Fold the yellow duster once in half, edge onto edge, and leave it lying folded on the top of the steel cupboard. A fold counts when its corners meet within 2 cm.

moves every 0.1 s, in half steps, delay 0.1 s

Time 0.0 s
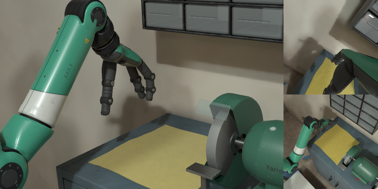C519 R483597521500600500566500575119t521486652i530630654m506630655

hold
Ri499500500m500498500
Ri497500500m500476498
Ri494500500m501446482
Ri493500499m502433454
Rm502452448
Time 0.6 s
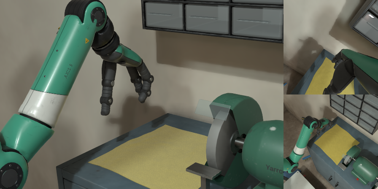C519 R483597521500600500566500575102t521486652i525629653m506589645

Rm502479463
hold
Rm501498492
Ri499499500m500500494
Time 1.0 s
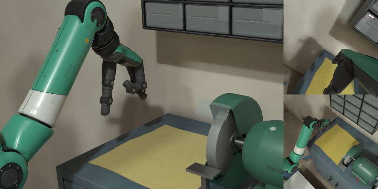C519 R483597521500600500566500575084t521486652i522625654m508555598

R496500495500510500500t500506501i499494500
R488502488500524500500t500511501i500489500
R478506482500532500500t500513501i500492499
R468510475500534500500t500513500i500495498
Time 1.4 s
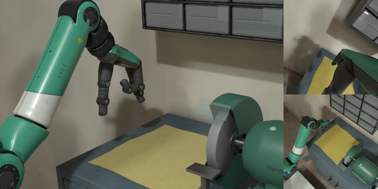C519 R481598520500600500575500567070t522495653i521614656m508555593

R463512469500534500500t500512500i500494499
R461518466498534501500t500512500i500489500
R462526467498534501500t500512500i500487500
R464534471499534498500t500511500i500488500
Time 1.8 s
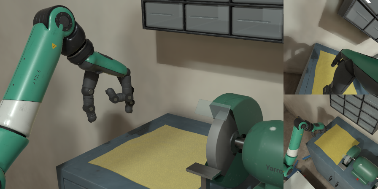C519 R473601513500600501590500544050t522510653i521604655m508555593

R470538475497534499500t500510500i501488500
R478536482498534501500t500509500i500495500
R483530488500534500500t500509500i500495500
R489524492498534501500t500501500i500496500
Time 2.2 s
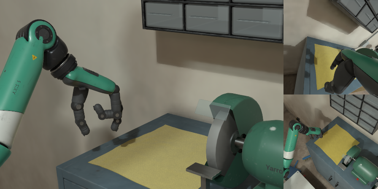C519 R467609508500600501598500519032t521522653i522593655m508555593

R496514495498524501500t501509499i502486498m500499497
R498504501500510500500t500502500i500498500m500499500
Rt500508499i500493499m500500499
Rt499498500i499506501m500500502
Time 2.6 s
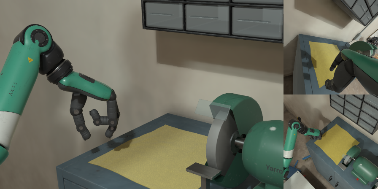C519 R465611507500600501600500504021t522528653i523585654m508554592

hold
R502508499
R503520501
R504534500
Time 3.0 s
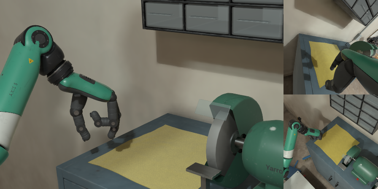C519 R466613507500600500600500504025t521527653i522589655m509554593

R504546500
R504552500500502500500
R504552500
R503542501
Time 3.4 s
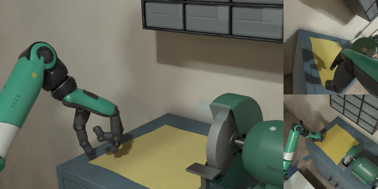C519 R467623507500600500600500503025t521526653i522589655m508554593

R500530500
R500518500
hold
hold
R502508499t500503500i500498500
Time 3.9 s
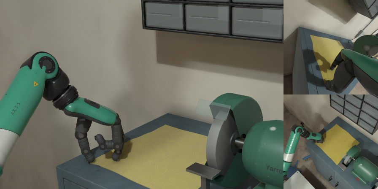C519 R467627507501600500600499503025t521526653i522589654m509554593

R504506498t500505500i500496500
R504506500
R504506500i500496500
R504506500t500504500
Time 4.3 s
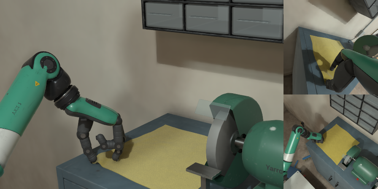C519 R468627507500600500600500503020t521529653i522585654m509554593

R504506500i500497500
R504506500i500497500
R506506499t500504500
R506506499i500497500
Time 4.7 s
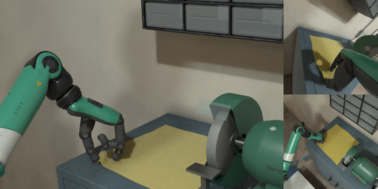C519 R469627507500600500600500503017t521531653i523581654m509554593

R506506499t500505500i500498501
R506506499t501506500i500498501
R506506499i500497501
R507506501t500505500i500496500
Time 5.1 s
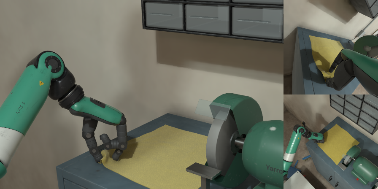C519 R470627507500600500600500503010t521535653i524576655m509554593

R507506501t500505500i500496500
R504506500t500505500i500496501
R504506500t501507500
R506506499t501507499i501495500
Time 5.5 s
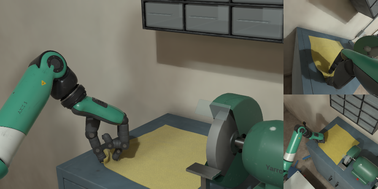C519 R472627507500600500600500503003t521539654i524570655m508554593

R506504499t500506500i501494500
R507494501502500499500t500506500
R512480501506500495500i501496499
R522462500509500491500t500506500i501495499
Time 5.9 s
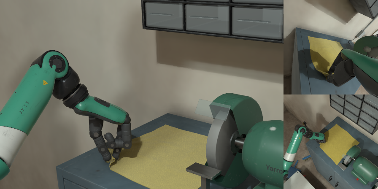C519 R473626507501600502600499503000t521545654i525566655m508554593

R533452500511498490500t500508499
R549458501510492488500t500506498i500497499
R563470501508486489500t501511496i501491497m500500498
R563484501506482490500t501515495i502486495m500499496
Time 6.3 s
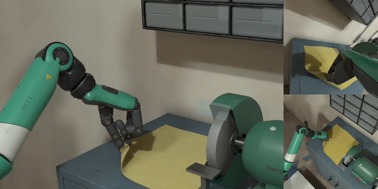C519 R483617508508599509599491507000t521546654i525566656m508554593

R557494499503482492500t502517495i503485495
R544498499502486495500m500500496
R529500499503490496500i502485495m500500496
R513500500m500500496
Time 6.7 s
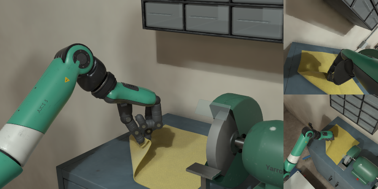C519 R494616508511599513597487519000t521547654i526566656m509553588

Rm500500496
Rm500500496
Rm500500496
Rm500500496
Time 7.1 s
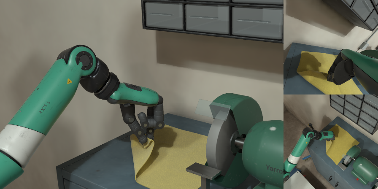C519 R495616508511598513597486520000t520547654i525565655m509554583

Rm500501497
hold
Rm500502499
hold
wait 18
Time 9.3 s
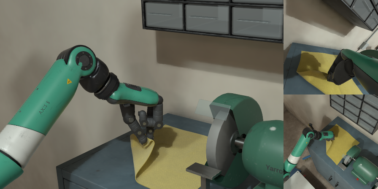C519 R495616508512598513597486520000t520546654i525565655m509556579

hold
hold
hold
hold
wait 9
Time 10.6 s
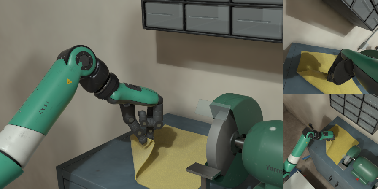C519 R495616508512598513597486520000t520546654i525565655m509556579

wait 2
R513500500499498498500
R530500503501494497500
R546502504503490496500
R559502507505488493500
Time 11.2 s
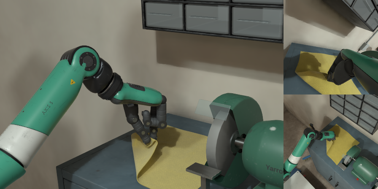C519 R499616508512598514596485522000t520546654i525565655m509556579

R569506513505486491500
R571512519505484491500
R569516527505484491500
R564516536504484489500
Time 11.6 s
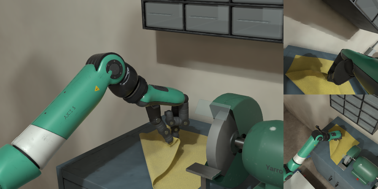C519 R513618511515597518593480532000t520546654i525565655m509556579

R558516545504482489500
R552512553506482488500
R547504560505482487500
R536498565505482487500
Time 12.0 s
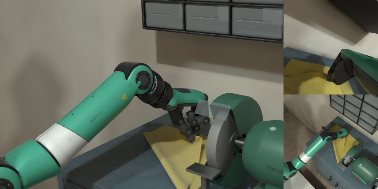C519 R527621521519596523586473543000t520546654i525565655m509556579

R516492570506482486500
R494492570506482486500
R474492561506486488500
R464496549505490491500
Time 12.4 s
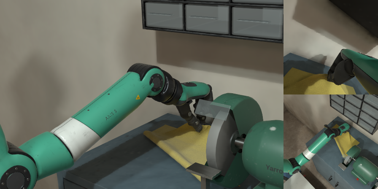C519 R531620536525593528576463553000t520546654i525565655m509556579

R467498532
R476498520501496497500
R489498510
R497500504502500499500
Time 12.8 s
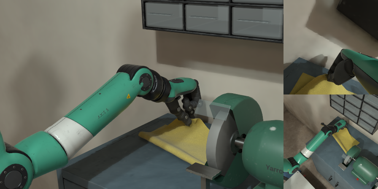C519 R524619544528591531572459556000t520546654i525565655m509556579

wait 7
Ri502486495
hold
hold
hold
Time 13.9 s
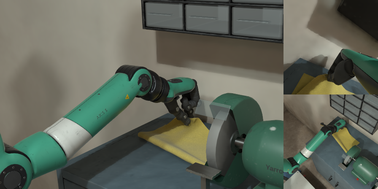C519 R524619545528591532572458556000t519546654i525565655m509556579

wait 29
R481490511500496500500
R464480522499494498500
R460478524496494497500
R468482520497494499500
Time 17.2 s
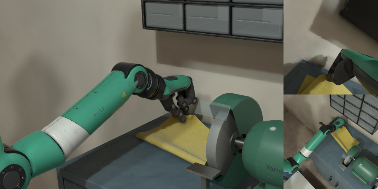C519 R520617547528590532570458558000t519546654i525565655m509556579

R481490511
hold
R500500500500500500500
hold
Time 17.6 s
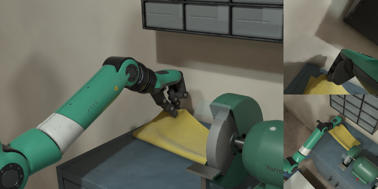C519 R515614550528591532568458560000t519546654i525565655m509556579

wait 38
R493492495498498501500
R486484489497494499500
R473490482496488495500
R465506479493482495500
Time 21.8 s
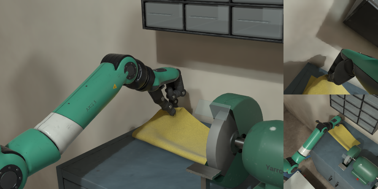C519 R513612548528591531566458563000t519547654i525565655m509556579

R469524491494482496500
R480538505494486496500
R490534512496490497500
R496522511499494498500
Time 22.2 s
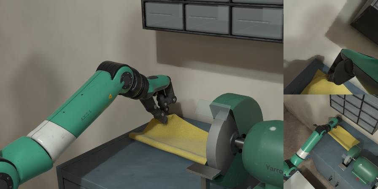C519 R507618547527591530556460572000t519547654i525565655m509556579

R500510504500496500500
hold
R500500500
hold
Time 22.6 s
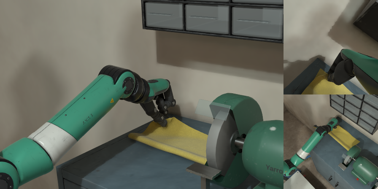C519 R507620548527591531554459574000t519547654i525565655m509556579

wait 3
R500502500499496498500
R501504502496490497500t504517495
R502506504494484496500
R502506504493480495500
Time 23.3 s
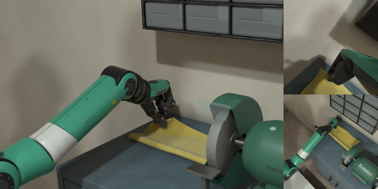C519 R507621548526592530550460577000t519547654i525565655m509556579

R502506504492476493500
R502508504492474493500
R503510505490474494500
R503508505490474494500
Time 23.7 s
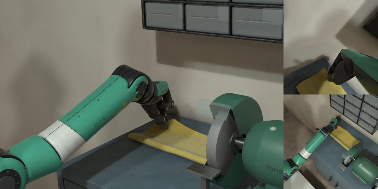C519 R507623549526592529532463587000t519547654i525565655m509556579

R503508505493476495500
R502506504494478496500
R502504504495484498500
R501504502497490499500
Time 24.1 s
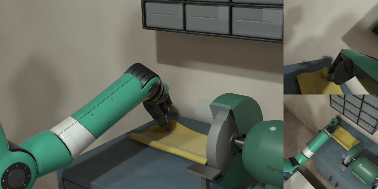C519 R508625550525593529514467593000t518547654i525565655m509556579

R501500502499496498500t504510496i502492497m500499503
Rt503499498i499507500m500500507
R500500500t503492499i498516501m500499512
Rt503490500i498514500m500499510
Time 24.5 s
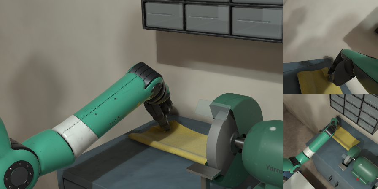C519 R508625551525593528511468594000t520547653i525568655m509555584

Rm500500507
Rt500496500i500501499
Rm500500501
R499500503
R502498517
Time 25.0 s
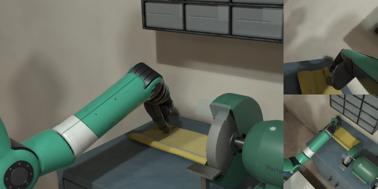C519 R508625550525593528511468594009t522537653i524579655m509555593

R502498532
R501498539
R499498540
R499498540
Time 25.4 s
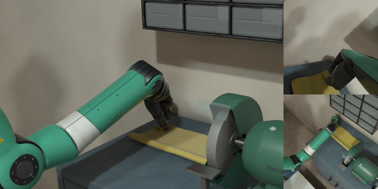C519 R508625557525593528512468594009t521537653i524578655m509554593

R499500540
R498500541
R497502539
R501508524500500500500
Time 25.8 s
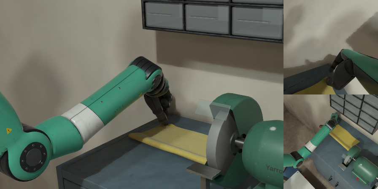C519 R508625566525593528512468594009t521537653i524578655m509554593

R499512507
R498510501
Rt501499501
hold
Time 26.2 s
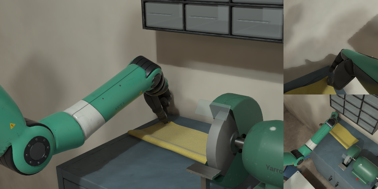C519 R508626569525593528512469594007t520539652i524578655m509554593

hold
R499494498t502497501
R499478498
R496468495
R491462491
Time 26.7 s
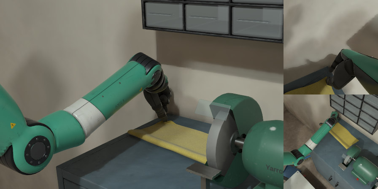C519 R508623569525593528512469594009t522537653i524578655m509554593

R487456477t499500500
R488448461501502502500
R491454440500506504500
R494466423498508505500t500497500i499503500
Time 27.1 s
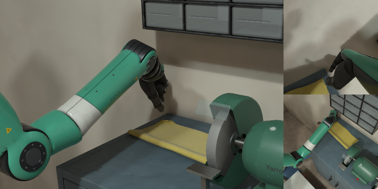C519 R505612562524593528513468594009t521537653i524578655m509554593

R494476414498510505500t500492500i499509500
R489484414499512507500t500487500i498514500
R480486417499512507500t500484500i498517500
R471486421496510506500t500488500
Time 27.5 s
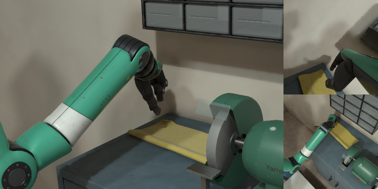C519 R503607543523594526522469592024t521527653i522589655m509554593

R466488430496510506500
R469490440498510505500
R475492457498506505500
R482494473497504504500
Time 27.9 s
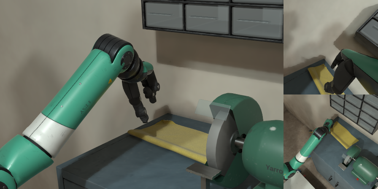C519 R496604529521595524529470591038t521518653i521598655m509554593

R491498486
hold
hold
hold
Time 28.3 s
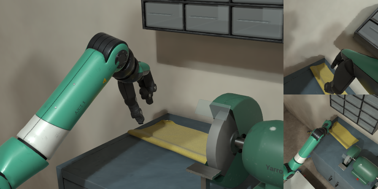C519 R494604526520595523531471591038t521518653i521598655m509554593

R507502505500506500500t500505500i500497500
R514504511500512500500t500511500i501491500
R523506515501518502500t500514500i501488500
R532506520503526501500i501488500
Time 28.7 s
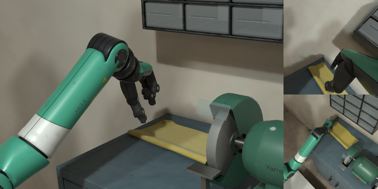C519 R496605528521595522537472589028t521525654i522593655m509554593

R535510525502530499500t500503499i500496499m500500499
R537510526500532500500i500498500m500500501
R539512526502532499500t500500499i500498500m500501500
R537514526502532499500t501505499i501493499m500500498
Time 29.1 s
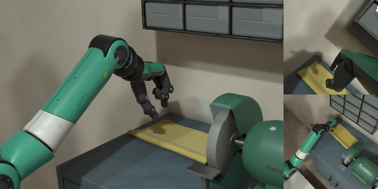C519 R505607533525595517557472577018t521531653i522586655m509554593

R537514526501532497500t500500501i500499500m499500500
R536518525502532495500t500499501i500499500m500500501
R536518525504532494500t500503500i500496500m500500499
R536520525502532495500t500501500i500499500m500500501
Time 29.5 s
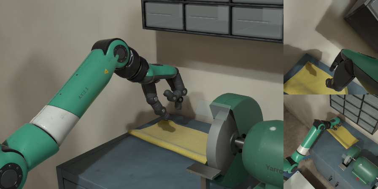C519 R513611539530595511573470561016t521532653i523583654m508554593

R535522525502532495500i500502500
R532524525504530494500m500500501
R530520521503528492500t500499500
R527518518501524493500
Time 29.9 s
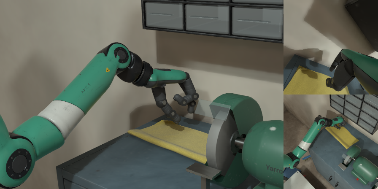C519 R521616544535594506584466541015t521534653i523583654m508554593

R520514513500518496500
R513508509501512497500
R504504505501506497500
hold
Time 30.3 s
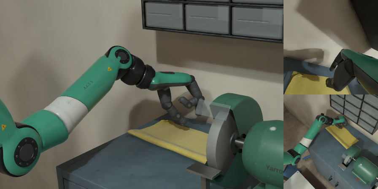C519 R525618546538593502588464530016t521533653i523583654m508554593

R500500500
hold
R500500500500498500500t500502500i500499500
R498500501496486500500t500504500i500497500
R495502504490472498500
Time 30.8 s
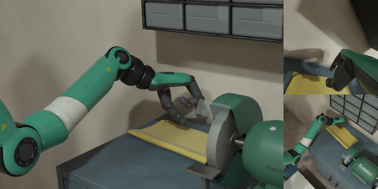C519 R525618546538592502588463531015t521533653i523583654m508554593

R488502508490466498500t500501500i499500500
R485504510490466498500t500504499i500496499m500500498
R486504511490466498500t500499500i500501500m500500501
R485504514491466500500t500503499i500496499m500500499
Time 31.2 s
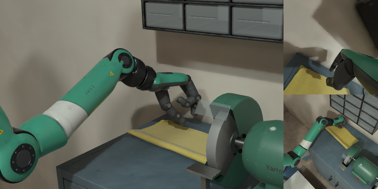C519 R523619548539592504577465553010t522537653i523581654m509554592

R483504515491466500500t501506499i501493499m500500496
R483504515490466498500t501510498i502490498m500499496
R483504515490466498500m500500496
R485504514491466500500t499494502i499506502m500500503
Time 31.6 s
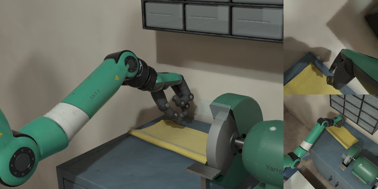C519 R519620552539592506560469574001t522543652i524574653m509554589

R485506514491466500500m500500503
R485506516489466501500m500500503
R485504516489466501500m500500502
R485504516491466500500t500499500
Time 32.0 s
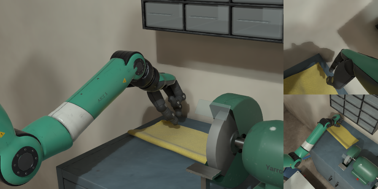C519 R516621555538592509537476589008t521538653i524579655m509554591

R485506516490466498500
R487506515488466499500
R489504514489466501500
R491504513489466501500
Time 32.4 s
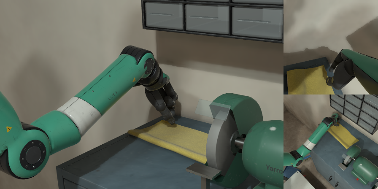C519 R512622559537592511512483598009t521537653i523579655m509554592

R492502511491468500500
R495502507491470500500
R499500503494480501500
hold
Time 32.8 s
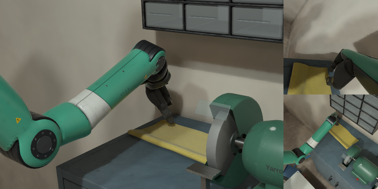C519 R510623561535593513487491599009t521537653i523579655m509554593

R500498500
hold
R500502500
R500510496503500501500
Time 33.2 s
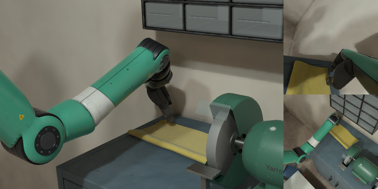C519 R510623561534593513484492598009t521537653i523579655m509554593

R500518491504500500500
R499520494
R500514500
R500510500
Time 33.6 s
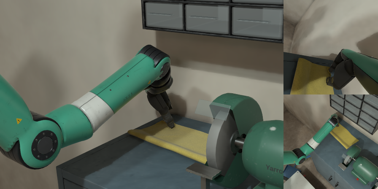C519 R511627560534593515484490598009t521537653i523579655m509554593

R500508500
Rt500499500
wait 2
R499508503t501497500i500502500
R499506503498500501500t501496500
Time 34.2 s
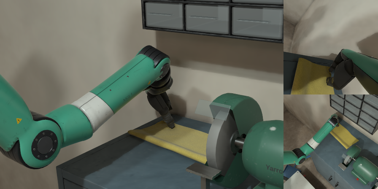C519 R511627560534593515484490598009t521537653i523579655m509554593

R498506505496500500500t501495501i499503500
R498506505t501495501
R500506504t502493501i499504500
R500506504498500501500t502495500i500502500
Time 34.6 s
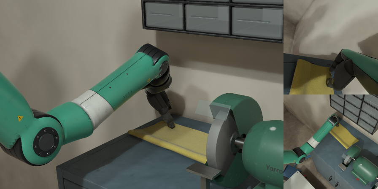C519 R510627562534593513484492598015t520533653i523582655m509554593

R500506504t502492500i499504500
R500506504497500499500t503494500i500502500
R499506503t503491500i500505499
R499506503i500503500
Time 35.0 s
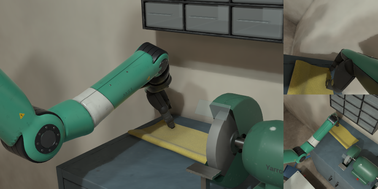C519 R510627563535593511484494599022t521528653i522586655m509554593

R500504500
R500500500
R499488498t502496501
R499478498t502498501
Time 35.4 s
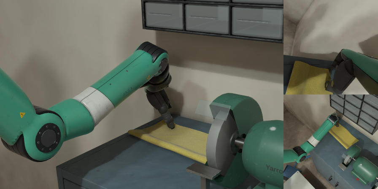C519 R510627563535593511484494599029t522523653i522589655m509554593

R497476495t499503501
R496478487498500501500t499505500
R494478474t498505500
R492482461
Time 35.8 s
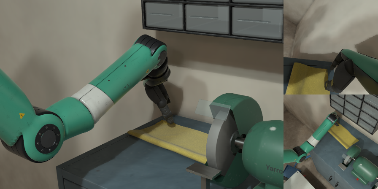C519 R509621561535593511484495599026t522525654i522589655m509554593

R494488456
R496490460
R498496468
R498498479
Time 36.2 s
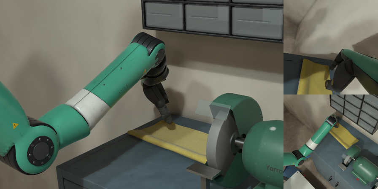C519 R508618552535593511484494599024t521527653i522589655m509554593

R499500489
hold
hold
R504500498504514500500t500503500i500496500
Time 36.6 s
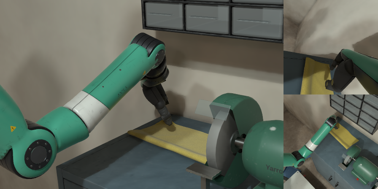C519 R508619550534593511484495599024t521527653i522589655m509554593

R508500498511530499500t500505500i500494500
R510500497513534498500t500505500
R513500496511534499500t500503499i500496499
R517500494511532499500t500502500i500499500
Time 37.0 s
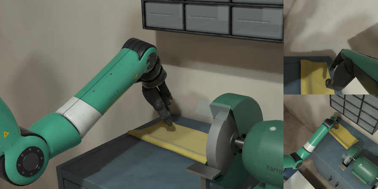C519 R510619549537593510505487599017t521531654i523584655m509554593

R520500495513532498500
R519500498513534498500
R518500496511534499500
R518500496511534499500
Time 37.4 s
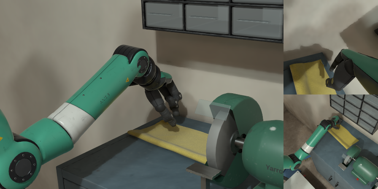C519 R514619548539592508530479593016t522533653i523583655m509554593

R519500498510534497500
R520500499510532497500
R521500498513532498500
R520500499511534499500
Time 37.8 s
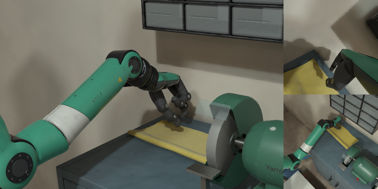C519 R519619547540591506553472580016t522533654i523583655m509554593

R520500499511534499500
R520500499511534499500
R520502499510534497500
R521500501510534497500
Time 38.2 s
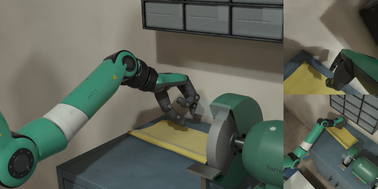C519 R524619547541591503572465561016t522533654i523583655m509554593

R521500501511534499500
R521500501511534499500
R520500499509532500500
R518498500509532500500
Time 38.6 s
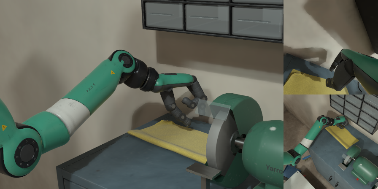C519 R528619547542591500584461537016t522533654i523583655m509554593

R514500502511534499500
R511500504511534499500
R508500503508532498500
R503498501505518497500
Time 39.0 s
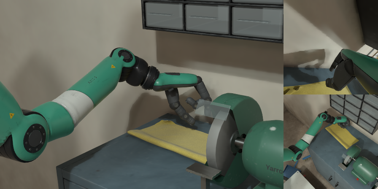C519 R532619547542591497591459511016t522533654i523583655m509554593

R500498500502506499500
hold
hold
R497500504507508505500t500498500i500502500
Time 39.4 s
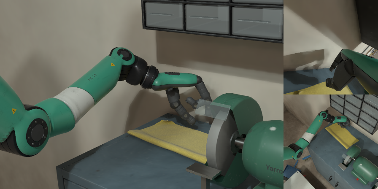C519 R532619547542591496591458505016t522533654i523583655m509554593

R492500506516518510500t500494500i500505500
R486502511520522513500
R479504517520524513500
R476506518520524513500
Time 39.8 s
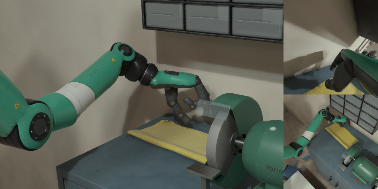C519 R529620549535594502593466488023t521528654i523588655m509554593

R474504519520522513500
R474506519520522513500
R475506521520522513500
R476508518519522511500
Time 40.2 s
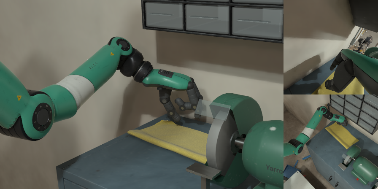C519 R523621554527596511592478467024t521527654i523588655m509554593

R475510517519522511500
R477510516520522513500
R480508514520522513500
R486506509520522513500
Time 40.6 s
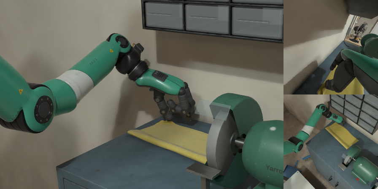C519 R517623558521595522586493449024t521527654i523588655m509554593

R491504504518520514500
R496502502511512508500
hold
hold
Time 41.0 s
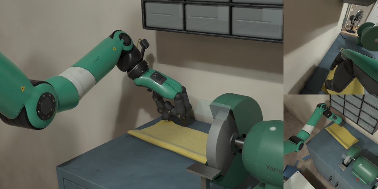C519 R515624560518594530579504439024t521527654i523588655m509554593

hold
R504504498507498510500
R506510499513498518500
R505514497
R502512499504500503500
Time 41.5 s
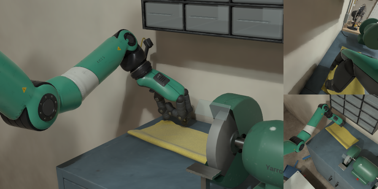C519 R516625560511593534579513440024t521527654i523588655m509554593

R500508500
Ri499501500
hold
Ri499502500
hold
R496510502494498492500
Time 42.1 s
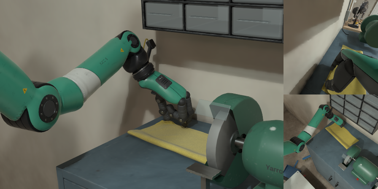C519 R516626560510593536579514440024t521527653i522588655m509554593

R493510503488498484500i499502500
R495510503490500489500i499503500
Ri499503500
hold
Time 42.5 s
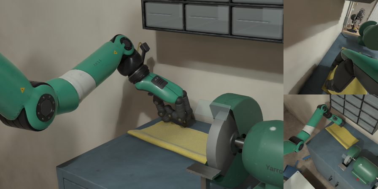C519 R516627560518594530580504440024t521527653i522588654m509554593

hold
R498506501500502500500i499504500
R496506502t500498500i499507500
R497506504498504501500t500496499i499508500
R497506504497504499500
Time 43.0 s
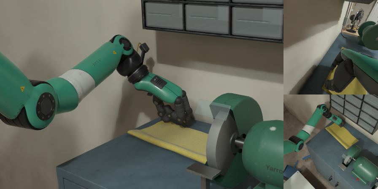C519 R515627560518594530579504439025t521527653i522590654m509554593

R496506502t500496500i498509500
R496506502500502500500t500496500i498509500
R496506502498504501500t500496500i498509500
R496506502498504501500t500497500
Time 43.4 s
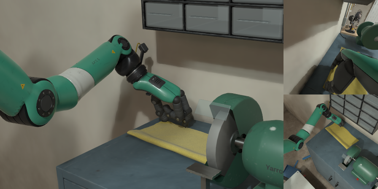C519 R515627561520594529578503437032t521522653i521595654m509554593

Ri499506501
hold
hold
Ri499503500
Rt500503500i500499500
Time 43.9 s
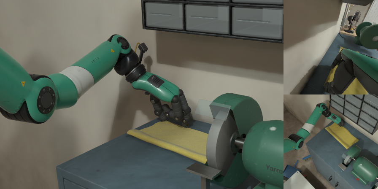C519 R514627562521594527577502436037t521519653i521599655m509554593

R499502498t500507500i501494500m500500497
R499494498t500509499i501491499m500499496
R500482500
R502472499499498498500t500504500m500500496
R504476498491490495500t500492501i500506501m500501504
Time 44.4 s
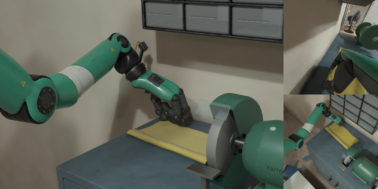C519 R514625561520594527577502436025t521527652i522591654m509553589

R505486493483482493500i499506501
R514488487481478489500
R518488482480476487500
R523490478481476489500
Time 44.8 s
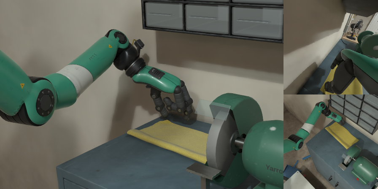C519 R516621559523595520584492446035t521520653i521596655m509554593

R524490477481476489500
R525492474480476487500
R527494474480478487500
R528492475481478489500
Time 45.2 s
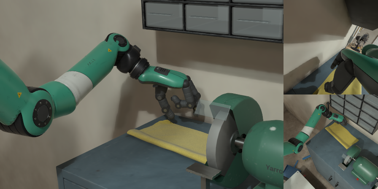C519 R522619554528595510591477465036t521519653i521596655m509554593

R526494476481476489500
R523496478481476489500
R520498481481476489500
R514498489481476489500
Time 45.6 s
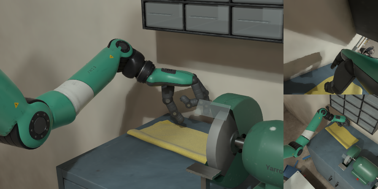C519 R528618548535594501593466487036t521519653i521596655m509554593

R509500491481478489500
R505498496489488492500
hold
R500500500
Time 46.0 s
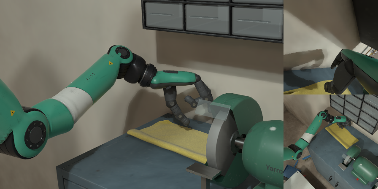C519 R531617546542591495591458505036t521519653i521596655m509554593

hold
R499498498t500499500i500502500
R496492487501498502500t500493500i500507500
R490484469t500488500i500512500
R483472451504496503500t500483500i500516500
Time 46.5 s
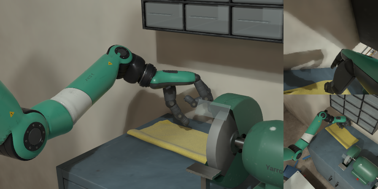C519 R530617545542591496591459506038t521518653i521599655m509554593

R480466436506494504500t500482500i500517500
R479462424506494504500t500482500i500514500
R480462417504496505500t500484498i501512499
R482464413504496505500i501510498
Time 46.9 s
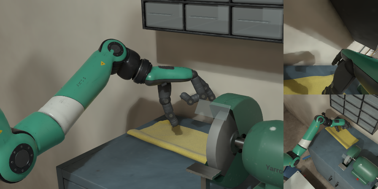C519 R526609531540592502592460508071t521496653i521620655m509554593

R484466412504494505500
R486470420504494503500i500503499
R488474430504496503500
R493482448504498503500
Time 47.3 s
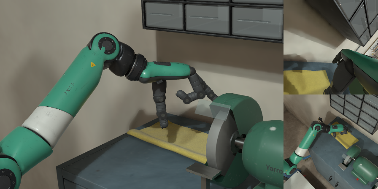C519 R522602513537593507592462510085t521486652i522628653m509554593

R497490466
R498496483
hold
hold
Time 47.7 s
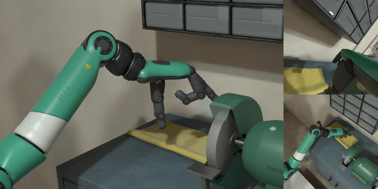C519 R521599504536593509592463511085t521486652i522629653m509554593

hold
R500498500
hold
hold
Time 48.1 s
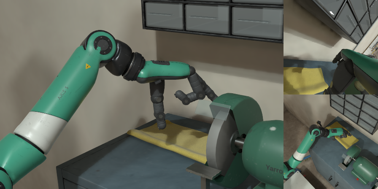C519 R521599504536593509592463511085t521486652i522629653m509554593

hold
hold
hold
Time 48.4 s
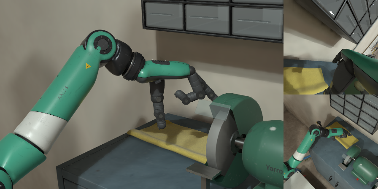C519 R521599504536593509592463510085t521486652i522629653m509554593

hold
hold
hold
hold
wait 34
done
